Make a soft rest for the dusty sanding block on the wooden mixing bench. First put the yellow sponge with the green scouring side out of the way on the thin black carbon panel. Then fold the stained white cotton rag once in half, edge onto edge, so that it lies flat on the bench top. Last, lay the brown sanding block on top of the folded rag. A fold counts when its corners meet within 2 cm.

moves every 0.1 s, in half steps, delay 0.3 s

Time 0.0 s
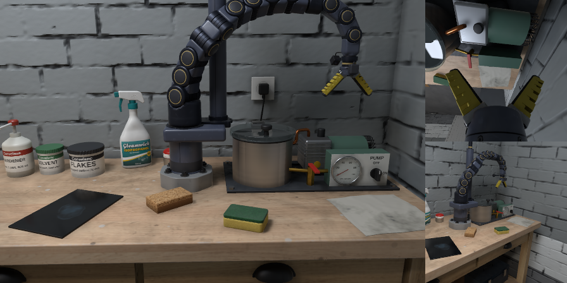C515 R600538515500600501600500502088e554470515

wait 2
Re497508496
hold
Re497514493
R500502498
Re497516486
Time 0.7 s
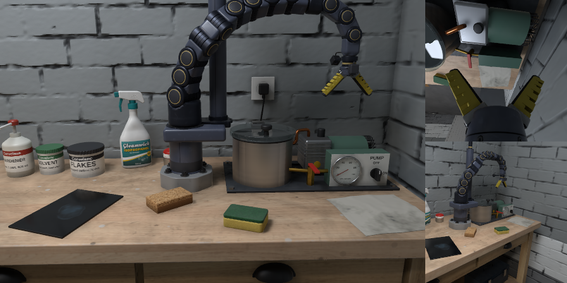C515 R600538515500600500600500502088e554471515

Re497516484
Re497516482
R500500500500500500500e498516480
R493504493498498500500e493512485
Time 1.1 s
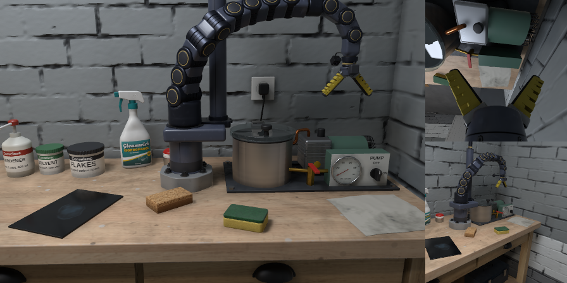C515 R600538515500600501600500502088e553474512

R480510483500492502500e482502503
R475514478500492502496
R485508487500496500500
hold
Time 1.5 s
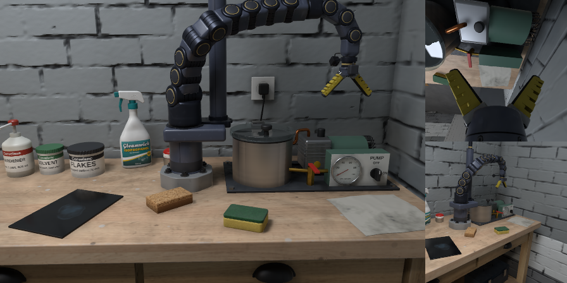C515 R598539513500600500600500504088e551476510

hold
hold
hold
hold
R500504482498496500477e502498498
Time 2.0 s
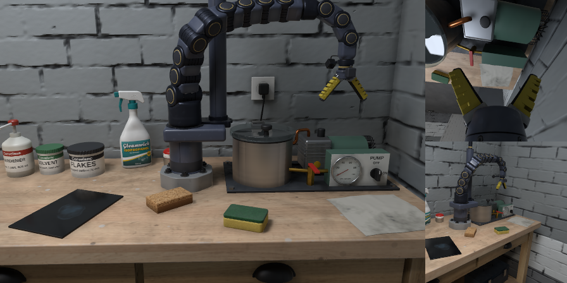C515 R596540511500600500600500506084e550476512

R500508459496490501500e505496493
R500514435492486502500e509494486
R496520417488484502500e514494477
R492524408489480504500e514498469
R489526400487478507500e512506459
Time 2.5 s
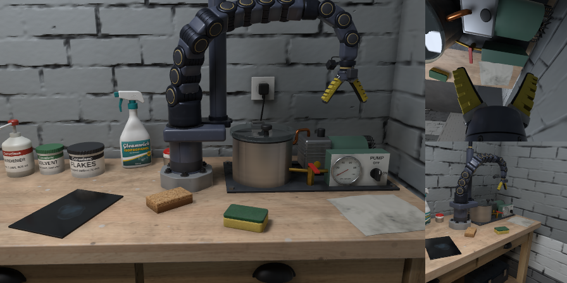C515 R597541505500600498599500511064e551475510

R484528399487476509500
R481528400487474509500
R473530403490472510500
R464532407492472512500
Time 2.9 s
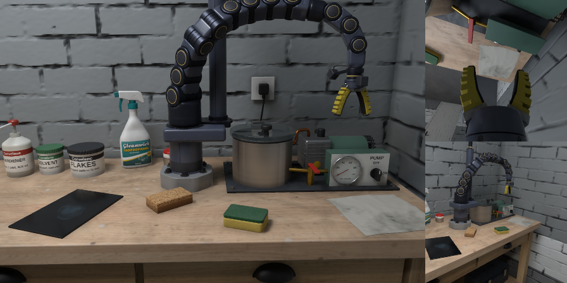C515 R595547485497599489596506526063e554476501

R454532411494472513500
R449534416496472513500
R438536424500472512500
R430536432506470511500
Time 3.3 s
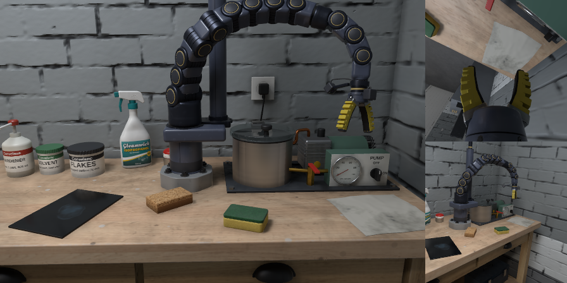C515 R588554464492598481588515544063e554480491

R423534442510470508500
R417534451511470506500
R411532460511470504500
R406532469513472502500
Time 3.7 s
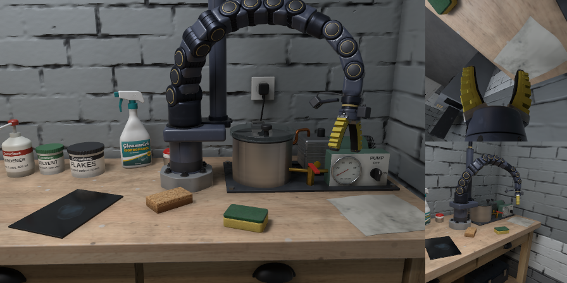C515 R574561448488597481575521563063e551481482

R404530478514472499500
R401530485514474497500
R400528491513474495500
R400528497511476494500
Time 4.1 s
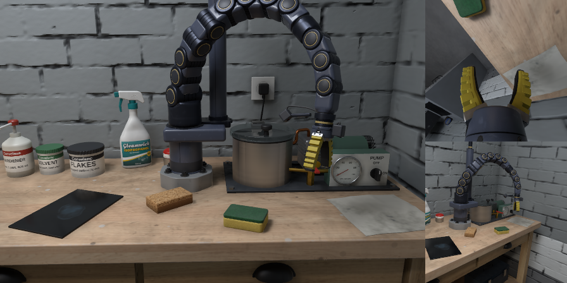C515 R555568440489599488560516578063e543480471

R401528503509478492500
R407532506509480492500
R430536506507484493500
R452540503505488495500
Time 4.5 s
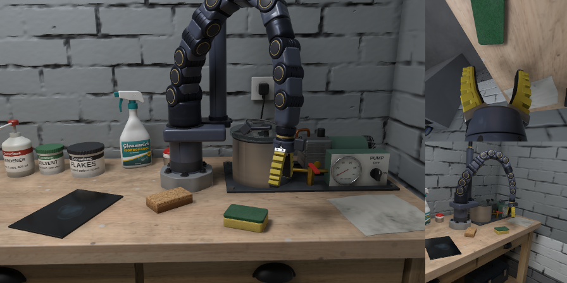C515 R533575438495600495545506589063e527479456

R474532501
R490522500500498500500
hold
hold
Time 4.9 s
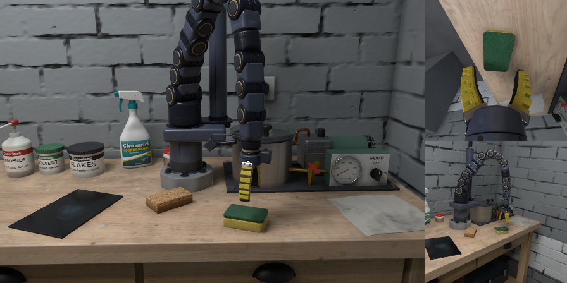C515 R519583439500600500535500594063e516484446

hold
R491516508
R486532513
R489544508
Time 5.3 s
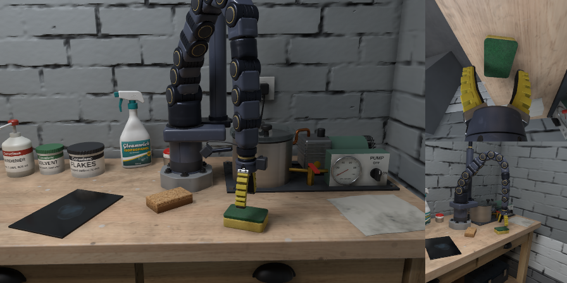C515 R519584439500600500535500594063e516485446

R496550501
R500542500
R500528500
R500514500
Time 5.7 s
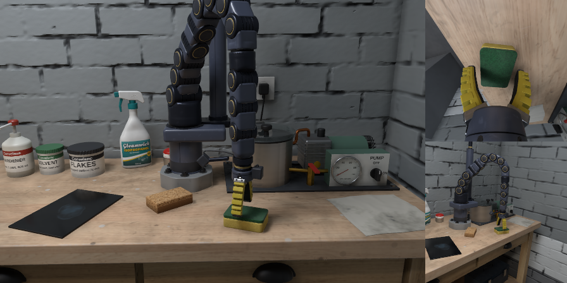C515 R517593441500600500535500594063e516493442

R500504500
hold
R500500500500500500477
hold
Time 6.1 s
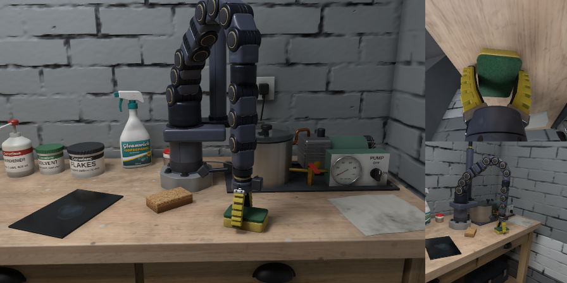C515 R517597441500600500535500594063e517497440

hold
hold
hold
hold
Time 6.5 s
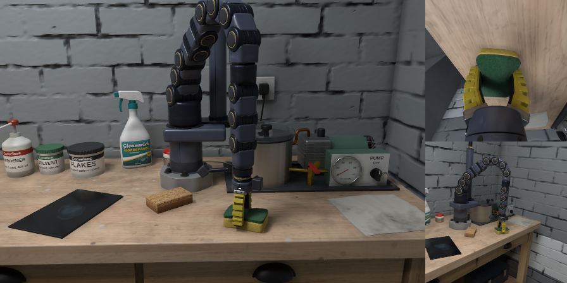C515 R517597441500600500535500594046e516497440

R500480500500500500495
R495458497
R480440483
R461436469
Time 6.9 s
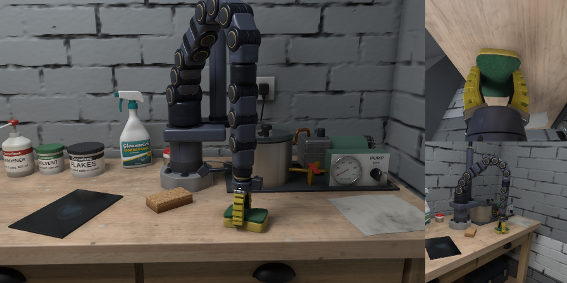C515 R517595441500600500535500594045e516495441

R437452457
R417476451
R403488460
R395494472500498502500
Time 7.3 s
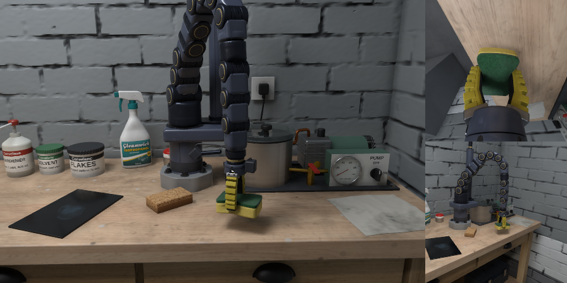C515 R509583435501600500535500594045e506484442

R393496482
R392498490
R392498499
R391500507
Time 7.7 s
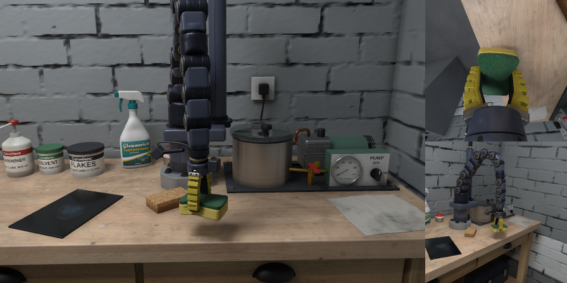C515 R487582428500600501534499594045e485483437

R393500515
R392500523
R396498530
R399500538
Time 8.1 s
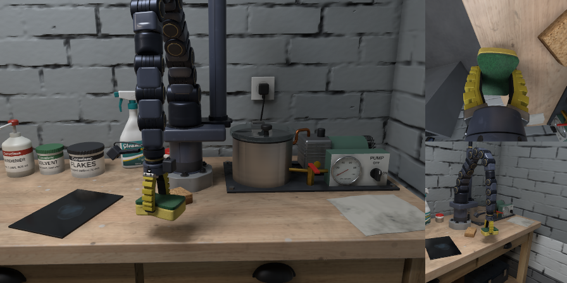C515 R463581429500600500534500594045e463483438

R401500546
R404500551
R408502559
R411504564
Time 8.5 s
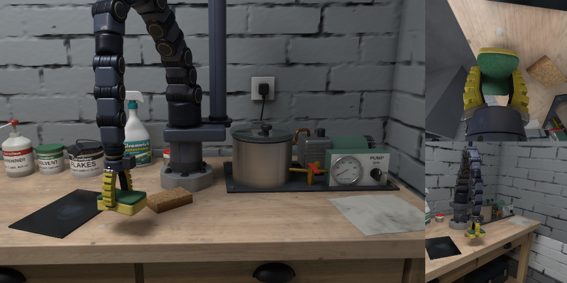C515 R441581437501600500534500594045e442483447

R413506564
R414512560
R422530548
R435546533
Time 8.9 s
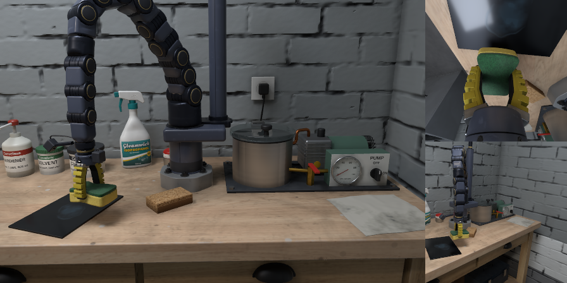C515 R422582450501600500534500594045e424484460

R463550517
R483544507500498502500
R496534501
R498520498500500500529
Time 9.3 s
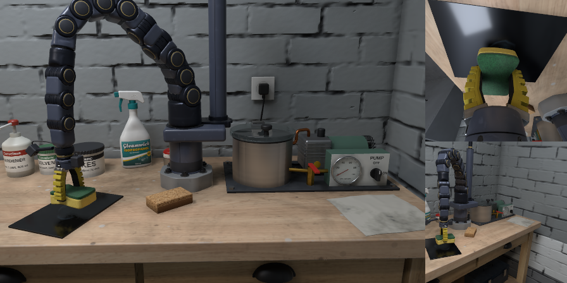C515 R408590458501600500534500594045e412492468

R500510500
hold
hold
hold
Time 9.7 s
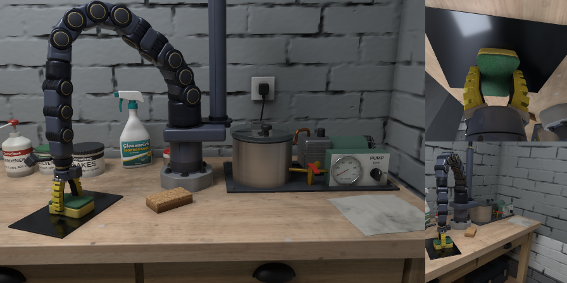C515 R407595458500600500533500594065e411496466

hold
R502480500
R506458497500500500496
R522442488
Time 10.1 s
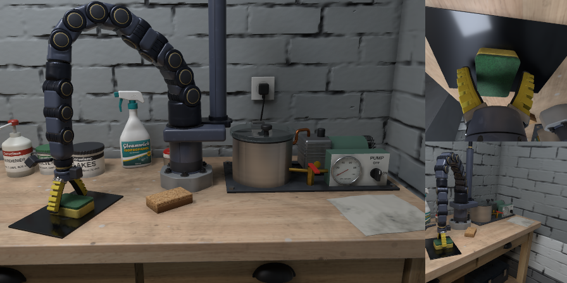C515 R407596458500600500533500594073e411496466

R545440479500502500494e552442484
R570462464500506500500e567460456
R586486449500506500494
R590498438500506498500
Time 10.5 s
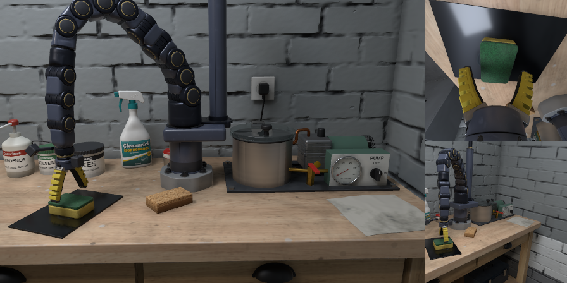C515 R412585456500600500534500594066e417486466

R587498434500506498495
R589498436500504500500
R592498441500504500495
R598498450500504498500
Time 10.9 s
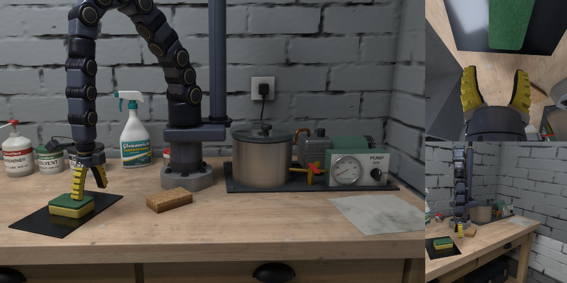C515 R431583443500600500538500592058e434484452

R600498458500504498495
R603498464498504500500
R606498469498504500495
R606498479500504498500
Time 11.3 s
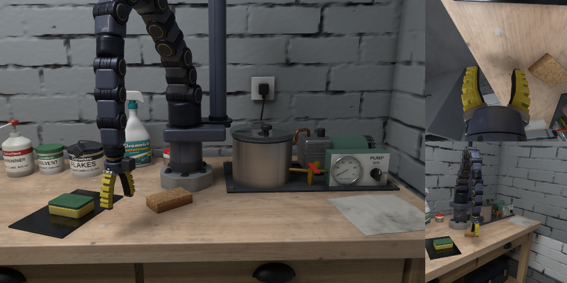C515 R452582432500600501541499591051e453483441

R608500487500504498495
R609500495500504500500
R609498503500504500495
R608498512500506498500
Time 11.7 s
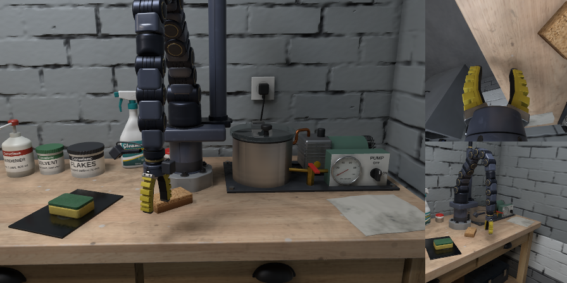C515 R475582428500600500544500590045e475483437

R607498518500506498493
R605498524
R604498531500504500494
R604498533502506498500
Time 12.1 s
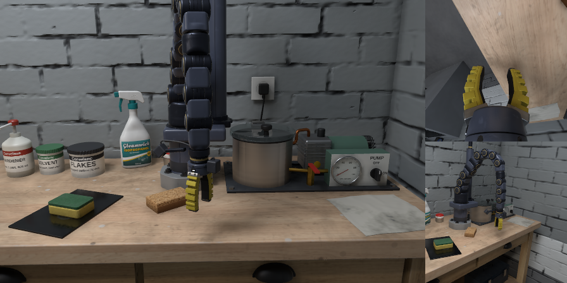C515 R498582430500600500547500588037e497483439

R603498529502506498496
R605496516500506500500
R607496504500506500500
R607498493500506500500e581512529
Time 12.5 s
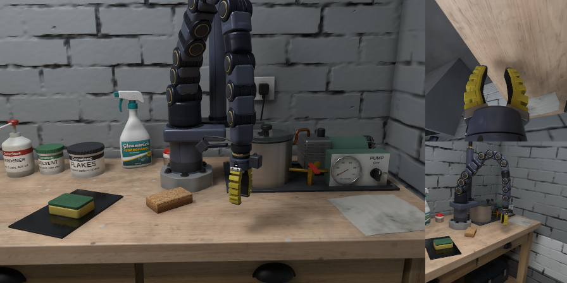C515 R521581437500600500550500586030e517483447

R607498485500506500500e576518526
R608498481500506498500e567522520
R606498479
R604498480500504500500
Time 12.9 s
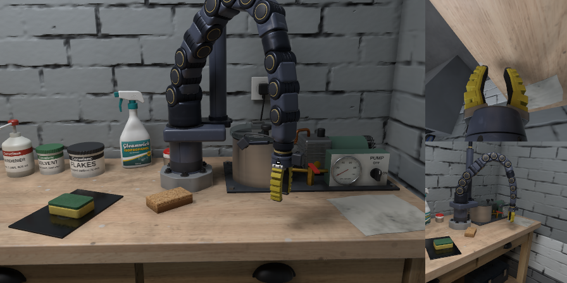C515 R544581436499600500554501584030e535485454

R604498480500506500500
R602500482500506500500
R598498481500506498500
R578512481e529546472
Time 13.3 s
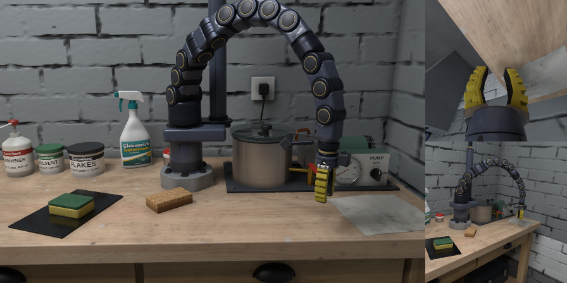C515 R568580432499600500557500582030e547492455

R556528483500504500500
R530530488
R511522494
R499514496
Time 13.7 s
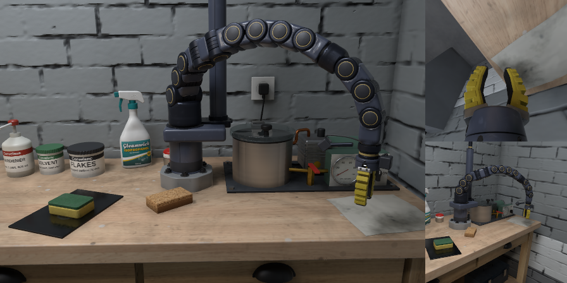C515 R585583430499600501560500580030e553502450

R500506498
hold
hold
R499516506
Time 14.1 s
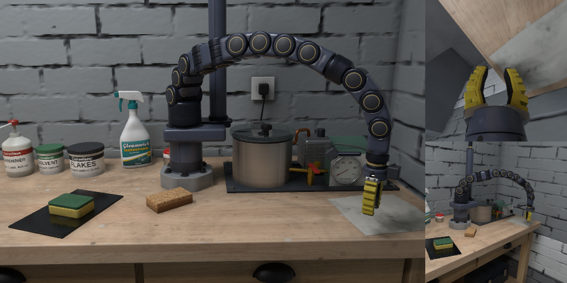C515 R587586429500600500560500580030e554505449

R498534511
R498544511
R499544506
R499534504
R498522502
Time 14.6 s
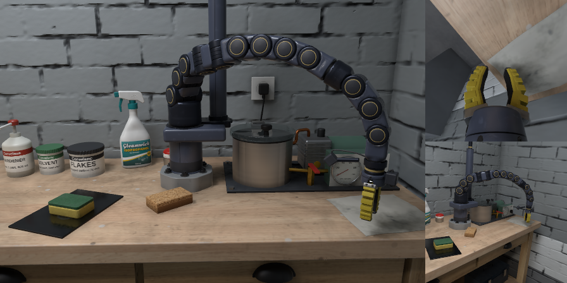C515 R586592431500600501560500580030e555509449

R500512500
hold
hold
hold
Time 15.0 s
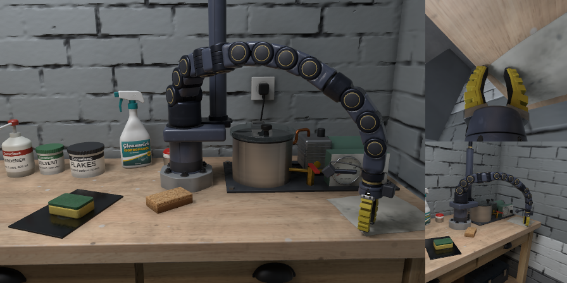C515 R586598431500600500560500580030e555514449

R500500500
R500504500
R500506500
R500506500
R500504500500500498479
hold
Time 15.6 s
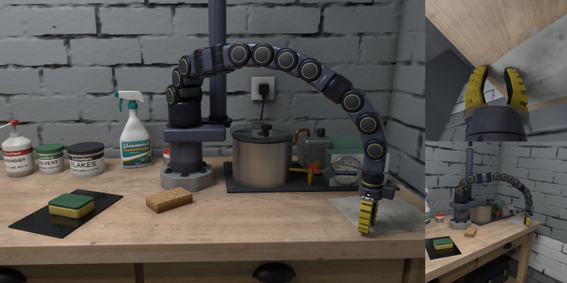C515 R586598431500600500560500580030e555514448

hold
hold
R500502500
hold
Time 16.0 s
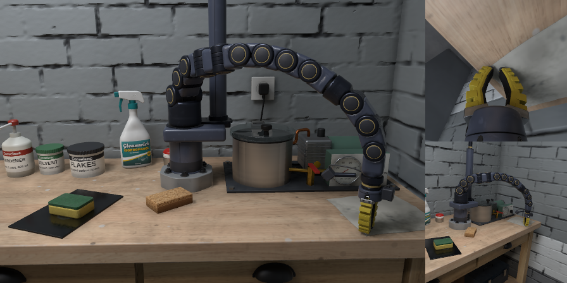C515 R586599431500600500560499580011e555515448

hold
hold
R502500502500500500489
R503500504
R503498506
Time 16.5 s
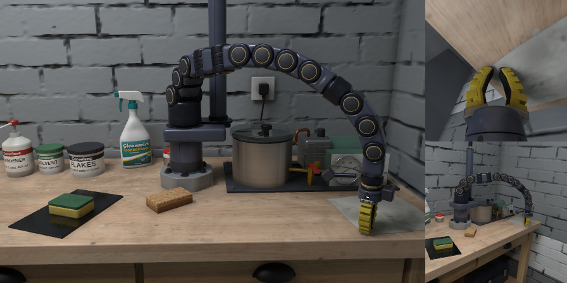C515 R586599431500600500560499580011e555515448

R505496507
R511486514500496500500
R515476524500492500500
R519476537498486502500
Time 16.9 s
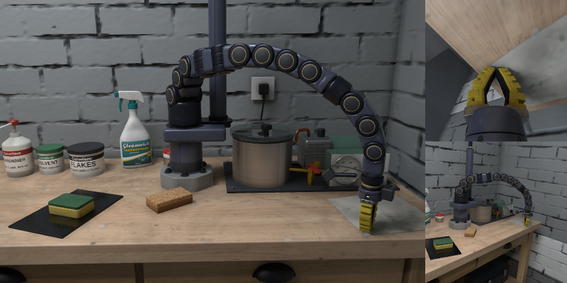C515 R587599432500600500560499580000e555515449

R523486546500478502500
R519492547500472500500
R515494546500468500500
R511496545500466500500
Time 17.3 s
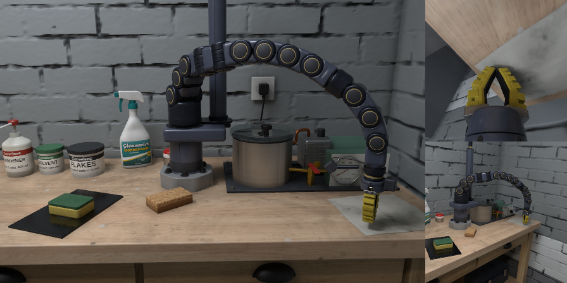C515 R591595438500600500553500585000e558511455

R508496543500464500500
R506496542500462500500
R504496542500462502500
R501496538500462502500
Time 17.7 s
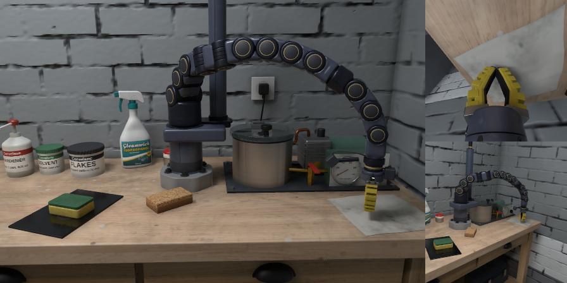C515 R594593448500600500532500595000e559510462

R499494537500462500500
R497492537500462500500
R495490538500464502500e498488531
R495490538502464500500e505480538
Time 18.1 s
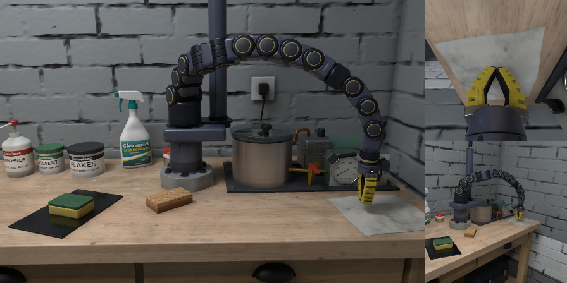C515 R594592457500600500503500600000e559509468

R493490538502462500500e508474543
R491490538500462500500e505476546
R485490540500462500500e501478549
R482496532500462500500e500482543
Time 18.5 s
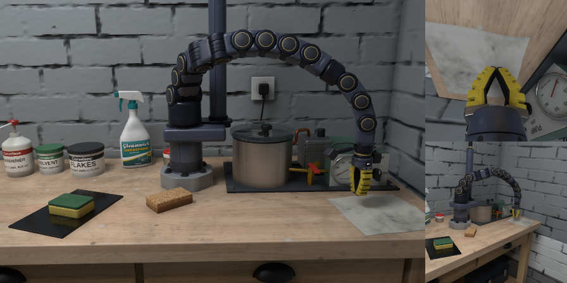C515 R593590465500600500476500597000e559505476

R478506521500462500500e502488532
R474516501500464500500
R465528486500466502500
R466534480500472500500
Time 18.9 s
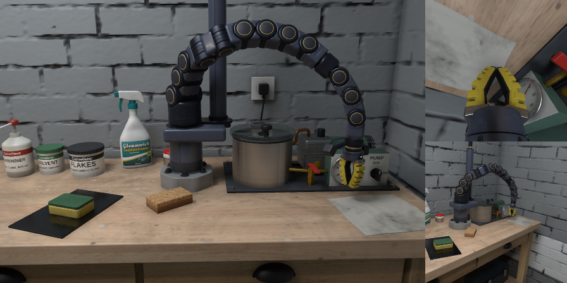C515 R590589472500600500450500586000e560501485

R470532479500478500500
R474526483500486500500
R484516489500490500500
R495508495
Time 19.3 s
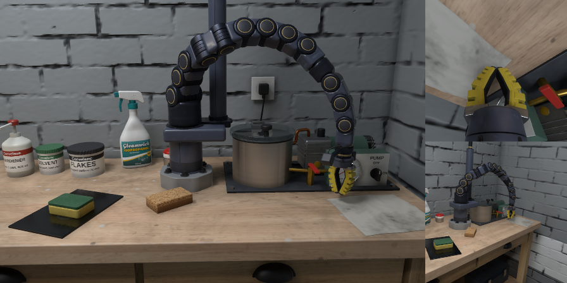C515 R583595469500600500431500573000e558505483

R500502498500498500517
R500496500
R502492498500500500533
R509480494500498500500
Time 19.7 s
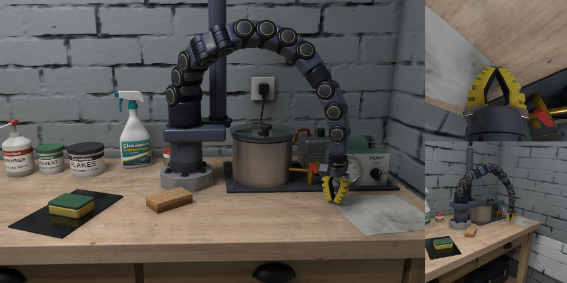C515 R580598467500600500427500568000e558506482

R516470489498494500514
R526466485497492496500
R531470484497492496500
R522482488497496496500
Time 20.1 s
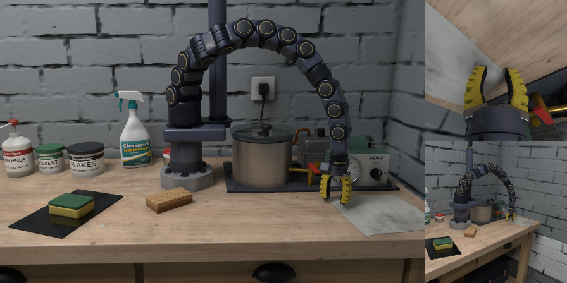C515 R581595466500600500426500567041e557504481

R509494496498498498500
hold
hold
R499492484502520500495
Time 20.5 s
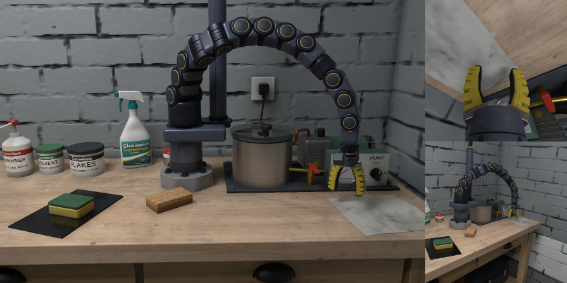C515 R586590464503600498423503564049e557502480

R500484467502542500491
R500480457500552500500
R499480453500554500495
R499480453502554500500
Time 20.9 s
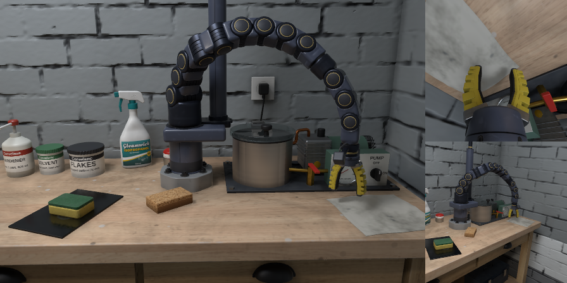C515 R586589461502600498429503571043e557500477

R499482453502554500494
R500484457500554500500
R500484459500554500500
R499488464502554500500
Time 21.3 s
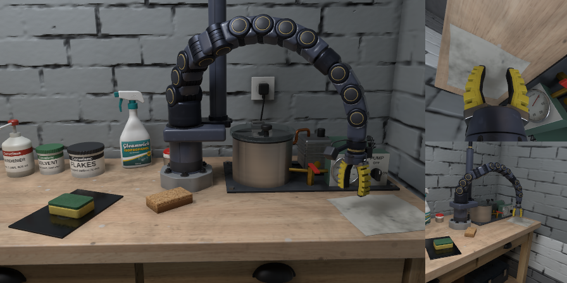C515 R586585452501600498463502593035e556498468

R499492465502556500497
R500494467502556500500
R499494465500554500496
R501496465500554500500
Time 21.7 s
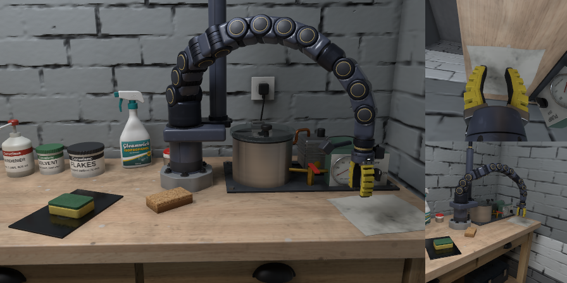C515 R586582443501600499502501600033e555498461

R501500465502552500500
R498512470502544500500
R499522474500534500500
R501522485500520500500
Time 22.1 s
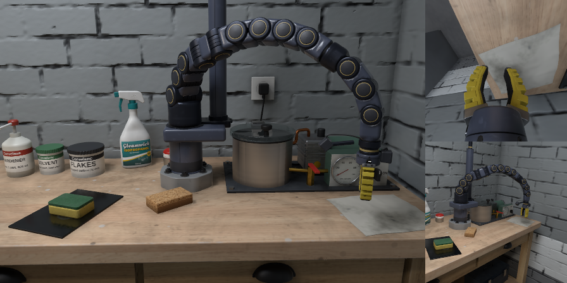C515 R586581436500600499542500591031e554499455

R501518494
R500510498
R500504500
hold
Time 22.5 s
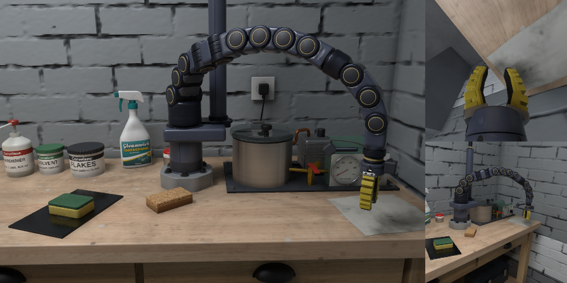C515 R586585431500600500560500580031e554503451

hold
R502518498
R504538497
R504552497
R502552498
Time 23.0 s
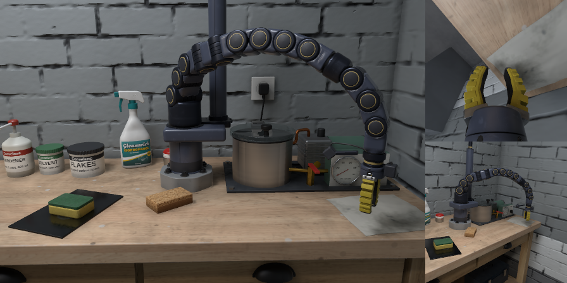C515 R586586431500600500560500580031e554505451

R500538498
R500526500
R500512500
hold
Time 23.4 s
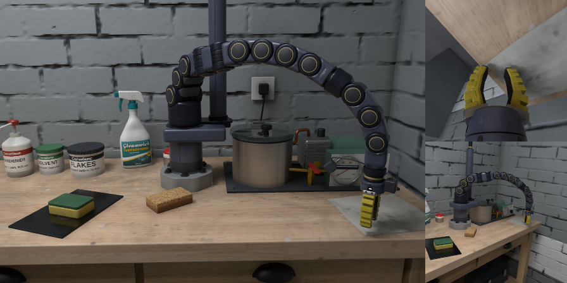C515 R587596431500600500560500580031e555514448

hold
hold
hold
R500502500
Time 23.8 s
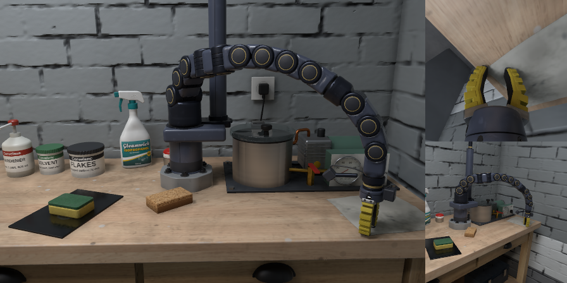C515 R587599431500600500560500580031e555515448

R500506500
R500506500
R500506500
R500506500500500500497
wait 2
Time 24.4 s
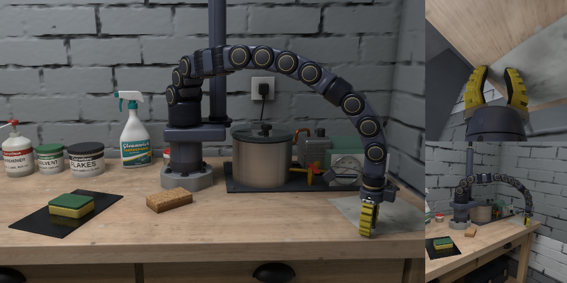C515 R587599431500600500560500580031e555516448

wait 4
R500506500500500502490
R500506500500500502490
R498506502500500500490
R498504502500500500490
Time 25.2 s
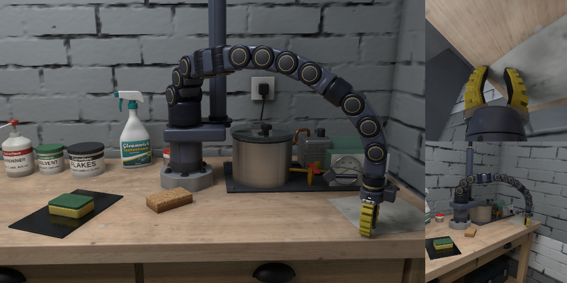C515 R587599431500600500560500580030e555516448

R498504500500500500490
R498506500
R498506500500500500497
hold
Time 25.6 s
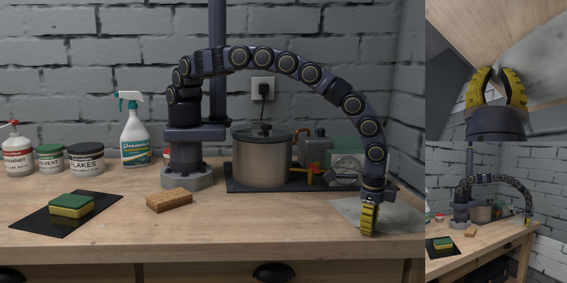C515 R587599431500600500560500580013e555516448

R500504502500500502497
hold
hold
R498504500
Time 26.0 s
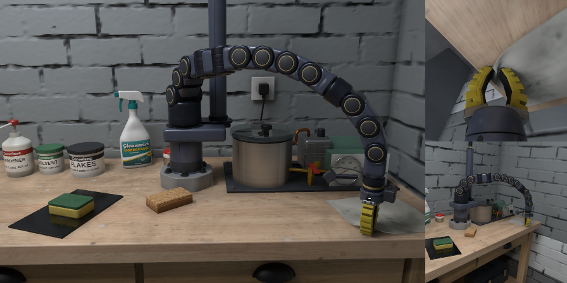C515 R587600430500600500560500580011e555516448

hold
R500504502500500500494
R501504504500500500494
R501504506
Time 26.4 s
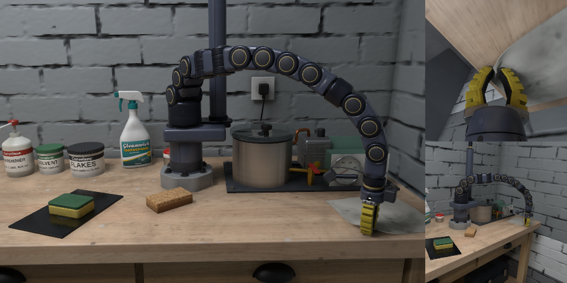C515 R587600431500600500560500580010e555516448

R503502506
R506494511
R512482520500496500500
R518474531500490500500
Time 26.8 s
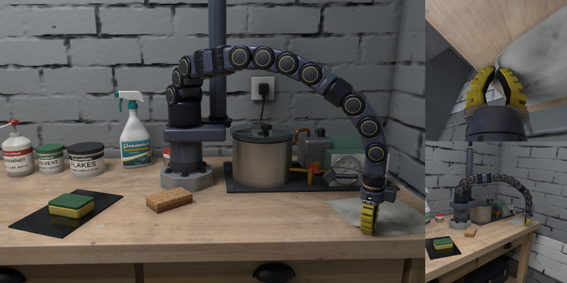C515 R587600431500600499560500580003e556516449

R523478542500482500500
R522486549500474500500
R519492547502470502500
R515494544500466502500
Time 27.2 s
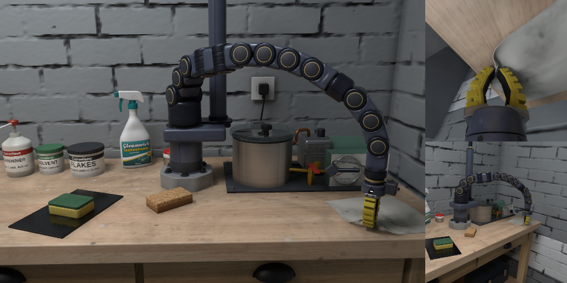C515 R590596436500600499556500583003e558512454

R510496543500464500500
R506496544500462500500
R504496542500462500500
R504496540500462500500
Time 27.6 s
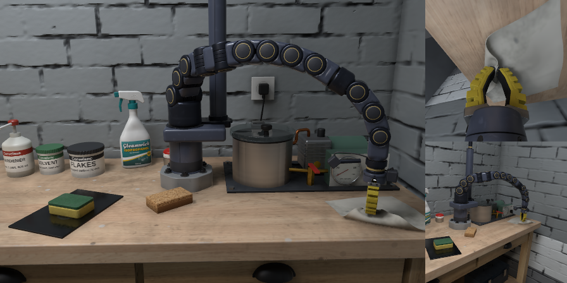C515 R594594446500600500535501594003e560511460

R501494538500462500500
R499492537502464502500
R497492535502464502500
R495490538500462500500e501484535
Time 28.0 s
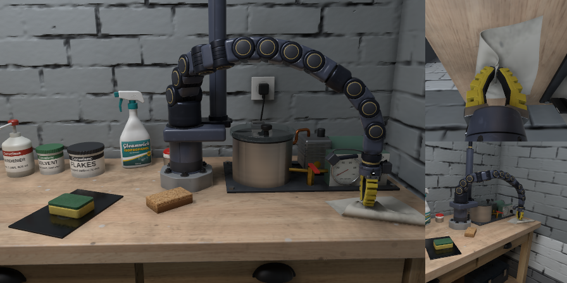C515 R595593455500600499507501600003e559510467

R493490538500462500500e509474545
R489490539500462500500e507474547
R488490541500462500500e503476548
R485494536500462500500e505478546
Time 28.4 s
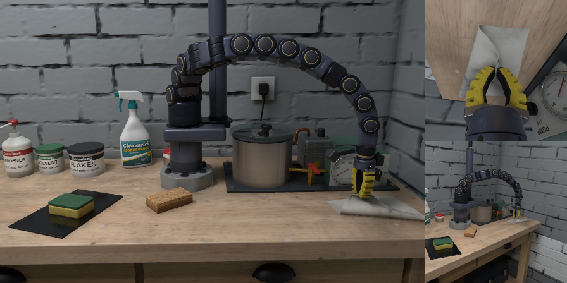C515 R594591463500600500479500598003e559507474

R483498528500462500500e505482538
R478510510500464502500e500496518
R476522490500464500500
R470532479500468500500
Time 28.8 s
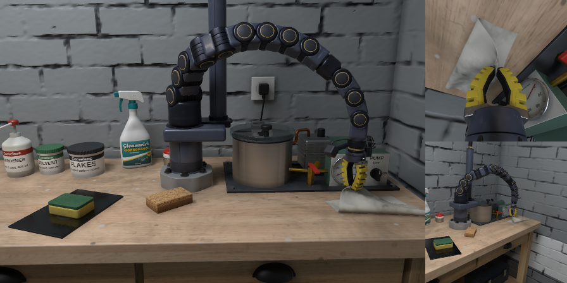C515 R591589471500600500453500588003e560502483

R467534478500476500500
R474530481500482500500e499514484
R483522487500488500500e506508489
R489512494500492502500
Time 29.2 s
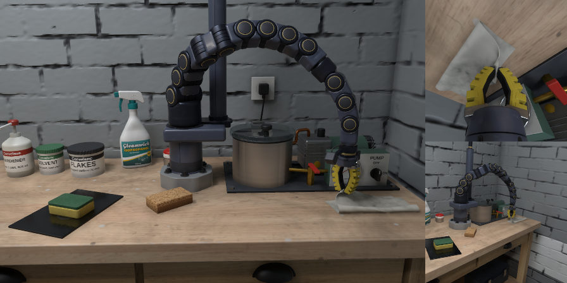C515 R585594469500600500432500574003e558505482

hold
R498500500500500500514
R500496500
R504488497500498500524
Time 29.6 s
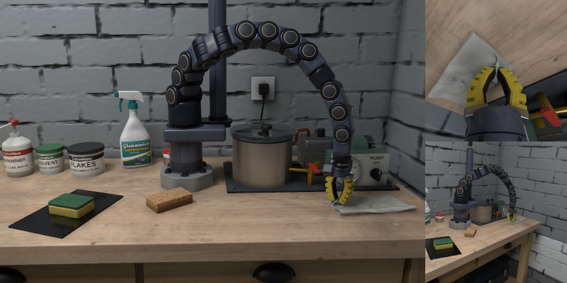C515 R582598467500600500427500568003e559506480

R511476492500494500500
R520468486498492498513
R531464482497492496500
R530472486497494494500
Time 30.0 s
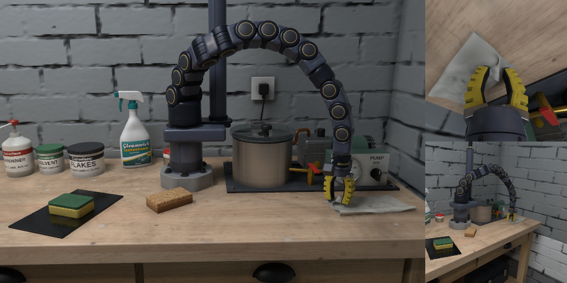C515 R582597466500600500426500567034e559505480

R519486492
R504498497
hold
hold
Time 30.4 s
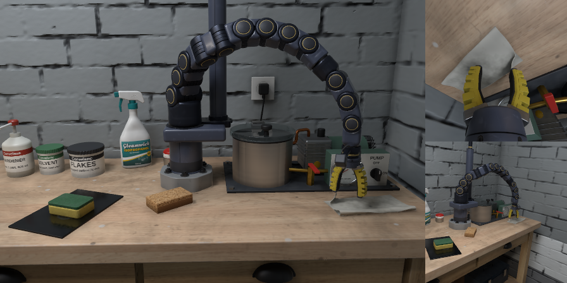C515 R588590463503600498423503563048e559502478

hold
hold
R506502497495496493503
R511508492489492488500
R511522494490494490500
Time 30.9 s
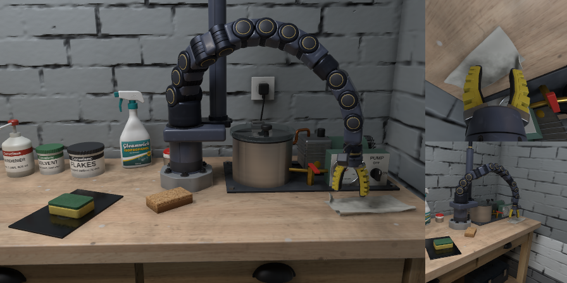C515 R588590463503600498423503563048e559502478

R509534496
R496530503500500500500
R481520508505500505500
R476512511505500505500
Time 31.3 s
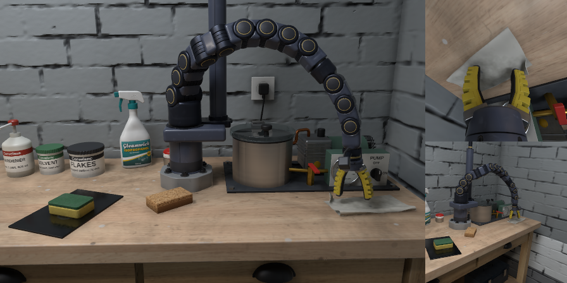C515 R590595462509599492421512560052e559505479

R477508509503500506500
R482510510503500506500
R483514509
R489510506502500502500
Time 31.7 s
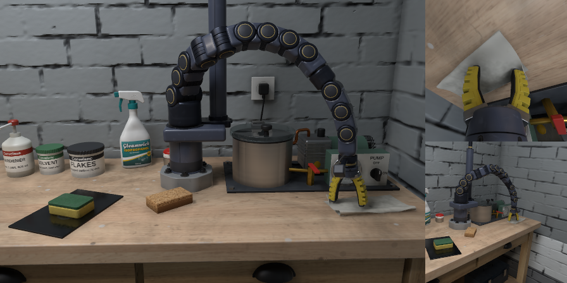C515 R586598463506600495421508560052e558507480

R493508503502500502497
R496506501
R496500501
R500486500
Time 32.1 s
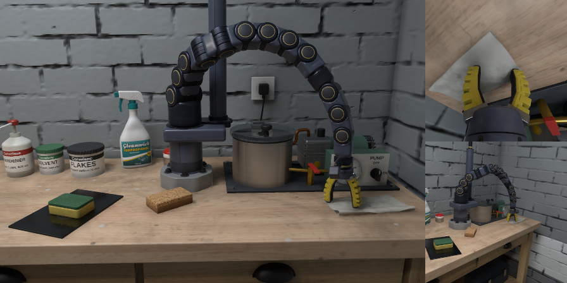C515 R584599465505600497420505560051e558507480

R504468497498500500505
R513456491498500498500
R520454486497500496500
R514470489497500496500
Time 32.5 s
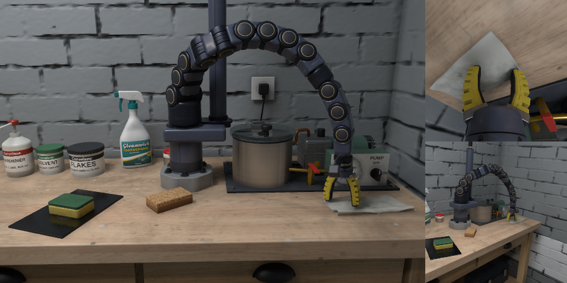C515 R584596465504600497420505560055e558505481

hold
hold
hold
hold
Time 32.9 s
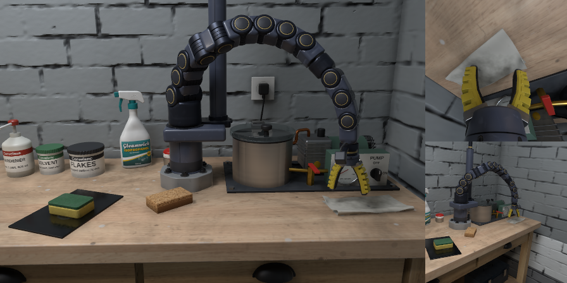C515 R587589463506600495420508560058e557501481

hold
R484490501502500500500
R464480503504502497500
R439480500507504495500
R420486499509504492503
R413492501507504495500e473466485
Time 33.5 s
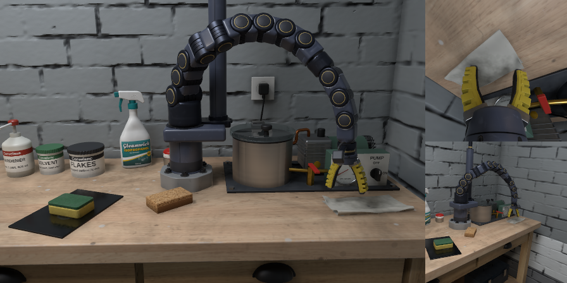C515 R583587463507600497421507561058e556498483

R413494501507504495500e463468466
R412494497509506494500e450470442
R411494493509506494500e433472419
R411492485509506494504
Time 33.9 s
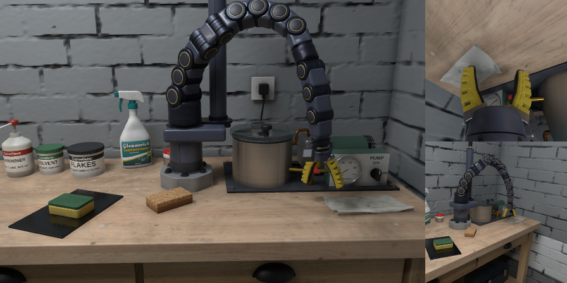C515 R564585462511599502423508564062e550490479

R410492467511506492500
R412492446511508492500e383494392
R413492431511508494500e388498408
R416492427511506494500e398498426
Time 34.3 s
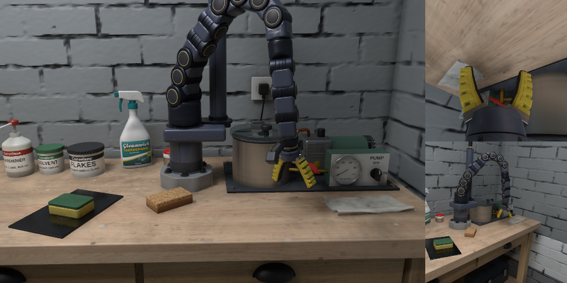C515 R545583458516598508427506568068e532485459

R412492434509506494500e398498438
R405492443509506494503
R399494452507506495500
R396496467507504495500
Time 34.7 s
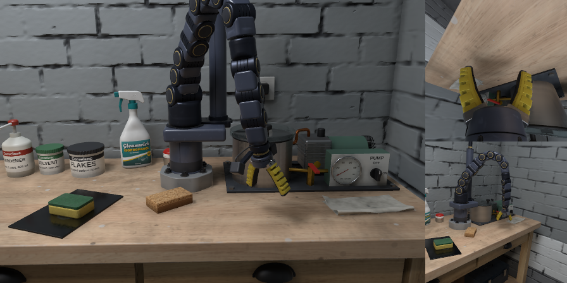C515 R527582444522596515431505572068e508485442

R393496486507504497500e384500482
R393494505507504497500e381500497
R394494523506504497500e382498511
R395496537506504497500e387500524
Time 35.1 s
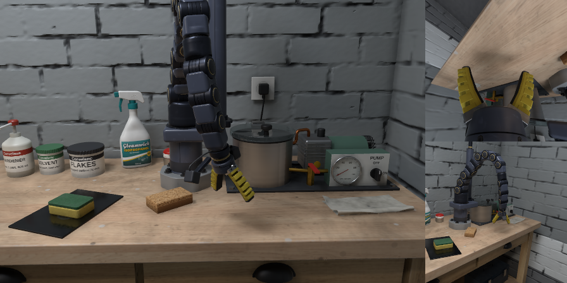C515 R504580437527594520434503575072e485485435

R401496548506504497500e392500533
R408496559506504497500e396500543
R415498567506504497500e402502552
R424500572507504497500e413504554
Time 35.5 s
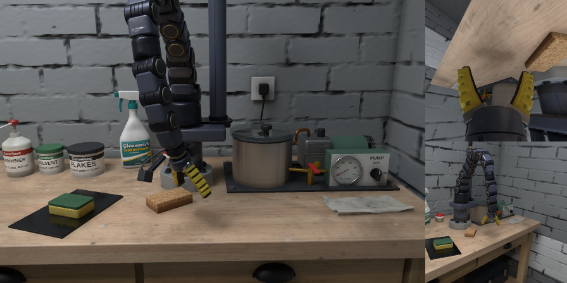C515 R482579444531592523437502577072e459484439

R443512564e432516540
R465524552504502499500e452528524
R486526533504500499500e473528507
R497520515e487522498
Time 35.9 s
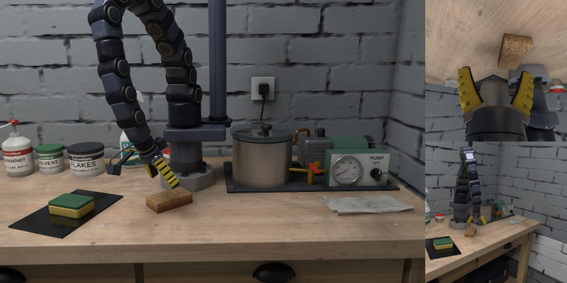C515 R466580458534591525439501579072e440486450

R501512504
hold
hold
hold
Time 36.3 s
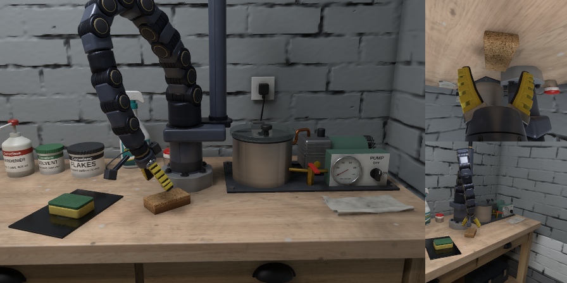C515 R465584462535590527439500579072e436491451

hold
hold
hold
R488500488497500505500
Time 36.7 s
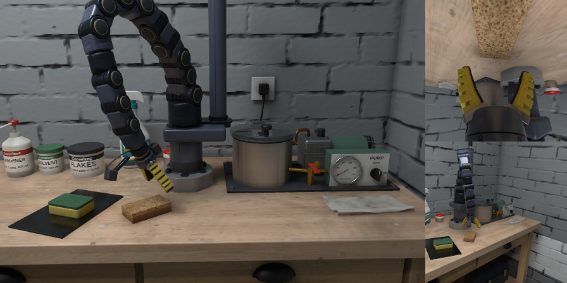C515 R465584462535590527439500579072e436491450

R473502475492500510500
R463504465489500514500
R458506461487502519500
R461516465487500517500
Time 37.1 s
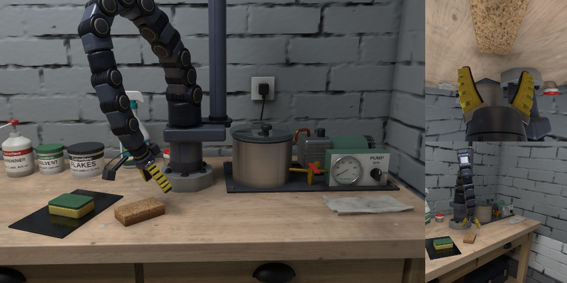C515 R462585460531592524439500579072e436490450

R470530473491500514500
R485542487494500509500
R500546498
R505538503
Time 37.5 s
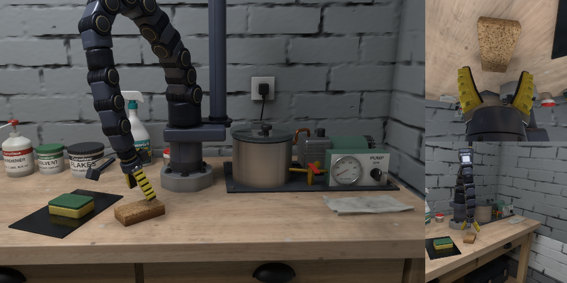C515 R454588452521597516439500580072e438491447

R505526503500500500500
R502512502
hold
hold
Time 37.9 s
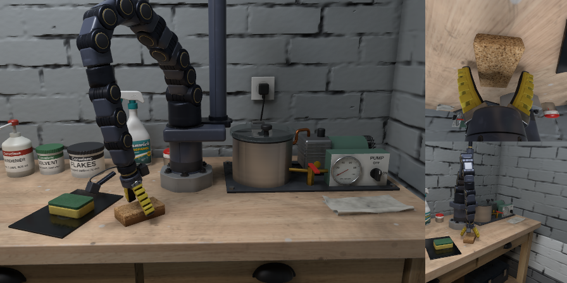C515 R454596452519597515440500580072e437499444

R500500498500500500471
hold
R500500500
hold
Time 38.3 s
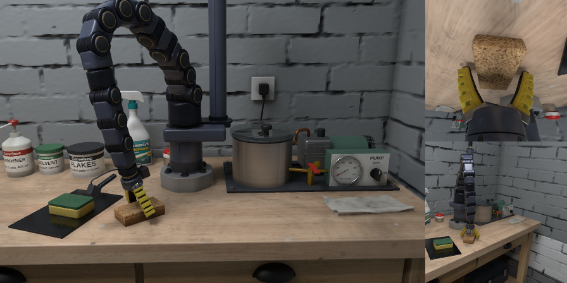C515 R454597452519597515439500580067e437499443

hold
hold
R498480498
R497458493
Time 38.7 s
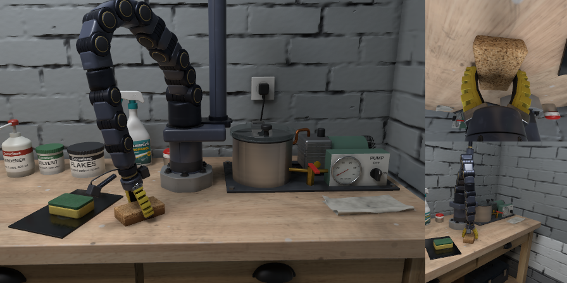C515 R454597452519597515439500580058e437499443

R505442475500502500500
R522438455500504500500
R543452437500506500500
R559474427500508498500
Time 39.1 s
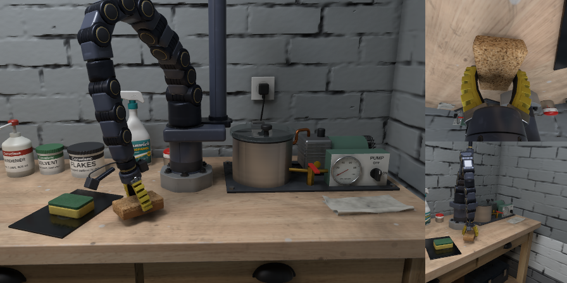C515 R454589450519597514440500580058e439491446

R577488434502508498500
R587492442500508500500
R596494457500508500500
R601496472500508498500e589498477
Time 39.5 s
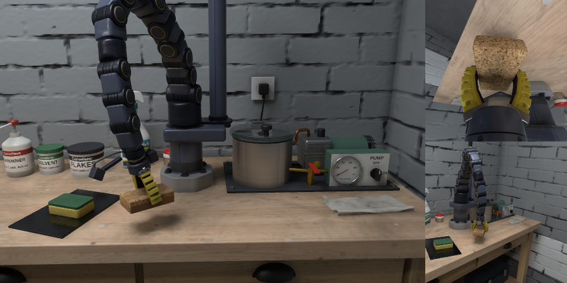C515 R466582436520597514444500583058e451485440

R606498488500508498500
R604498500500508498500
R605498514500508500500
R603498525500508500500
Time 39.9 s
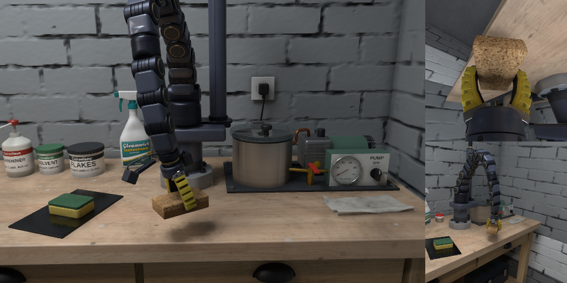C515 R488581429520597513449500586058e471485434

R601500535500508498500
R597500540500508498500
R594500545500508500500
R592500553500508500500
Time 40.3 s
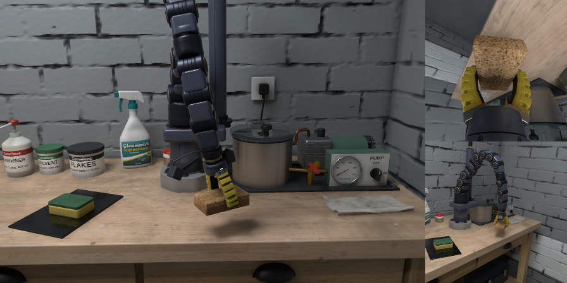C515 R510581434521597511454499589058e490484436

R587500560500510498500
R584500565500512498500
R584500565500512500500
R588500556500512500500
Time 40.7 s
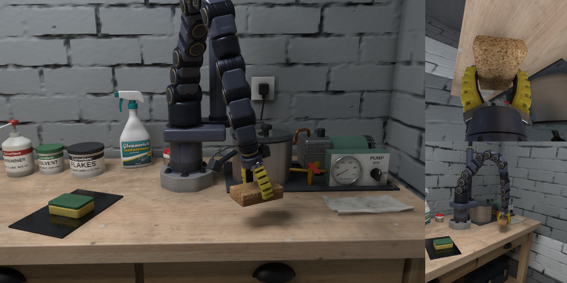C515 R530581445522597509460500592058e507484443

R594500545500512498500
R598500532500512498500
R601502519502512500500
R604504510502512500500
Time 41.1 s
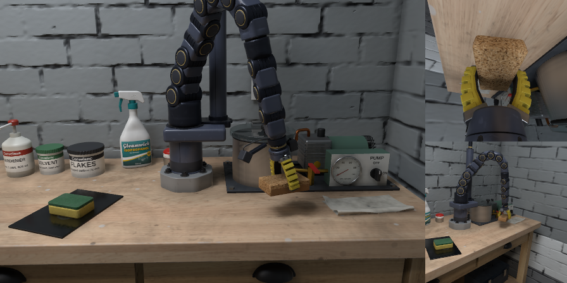C515 R549581458523597507469500595058e526485454

R605506506500512500500e588516556
R605506504500510498500e583522559
R605510506500510498500e573532553
R601516505500510500500e561542539
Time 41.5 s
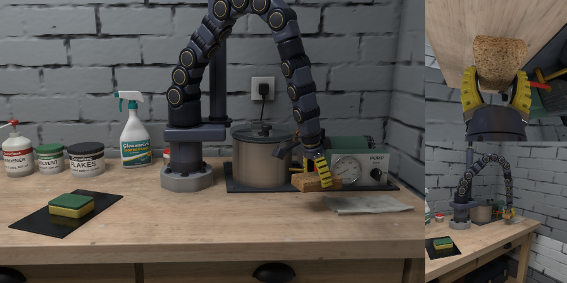C515 R571582461523597505478500597058e545487466

R588532503500508500500
R568548503500506500500
R543550502500504500500
R522542498
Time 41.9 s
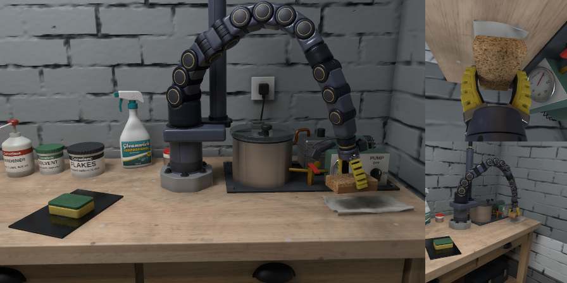C515 R593586463523597504484500599058e559496475

R509532496
R504520497500500500513
R500510498
hold
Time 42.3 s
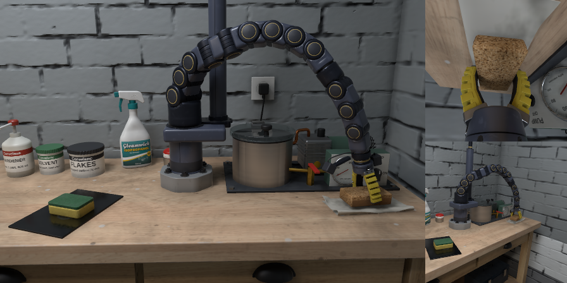C515 R599595464524597504486500599058e562506474

hold
hold
hold
R496480499
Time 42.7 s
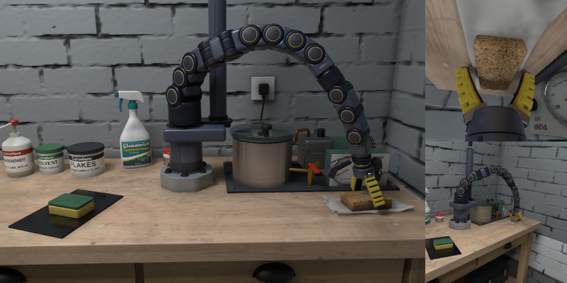C515 R599597464524597503486500599075e562507473

R491458498
R481436485
R472424471
R462430452
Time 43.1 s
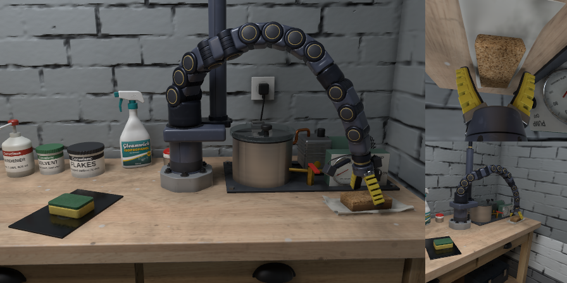C515 R598592463524597503486500599075e561503474

R456444441500500500500
R463460444
R476472458
R486486478
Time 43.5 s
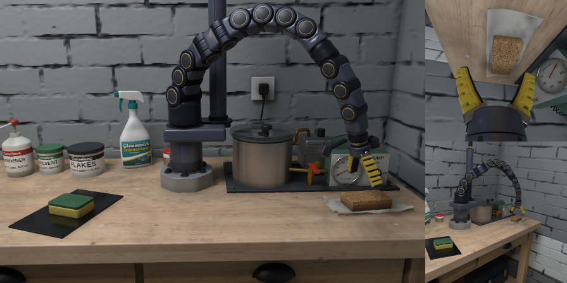C515 R591578454524597503486500599075e554490470

hold
hold
hold
R500500500
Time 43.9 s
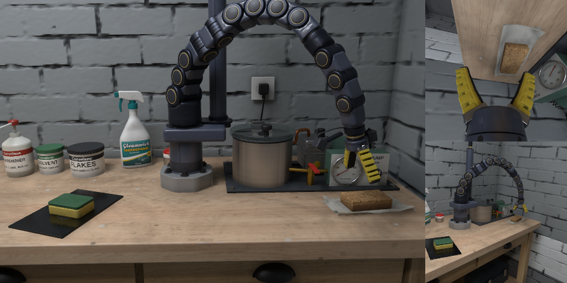C515 R587574448524597503486500599075e551487466

hold
hold
hold
hold
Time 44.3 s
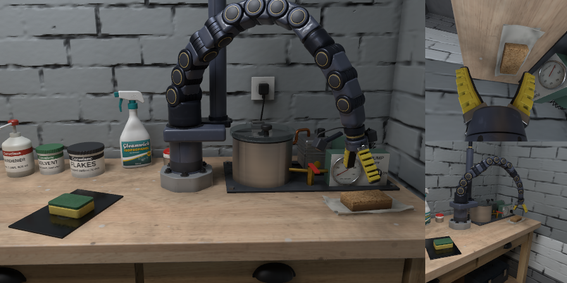C515 R587574448524597503486500599075e551487466

hold
hold
hold
hold
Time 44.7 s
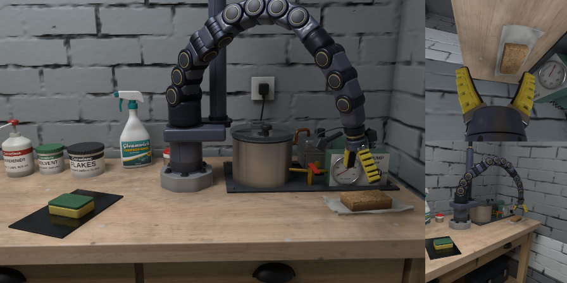C515 R587574448524597503486500599075e551487466

done
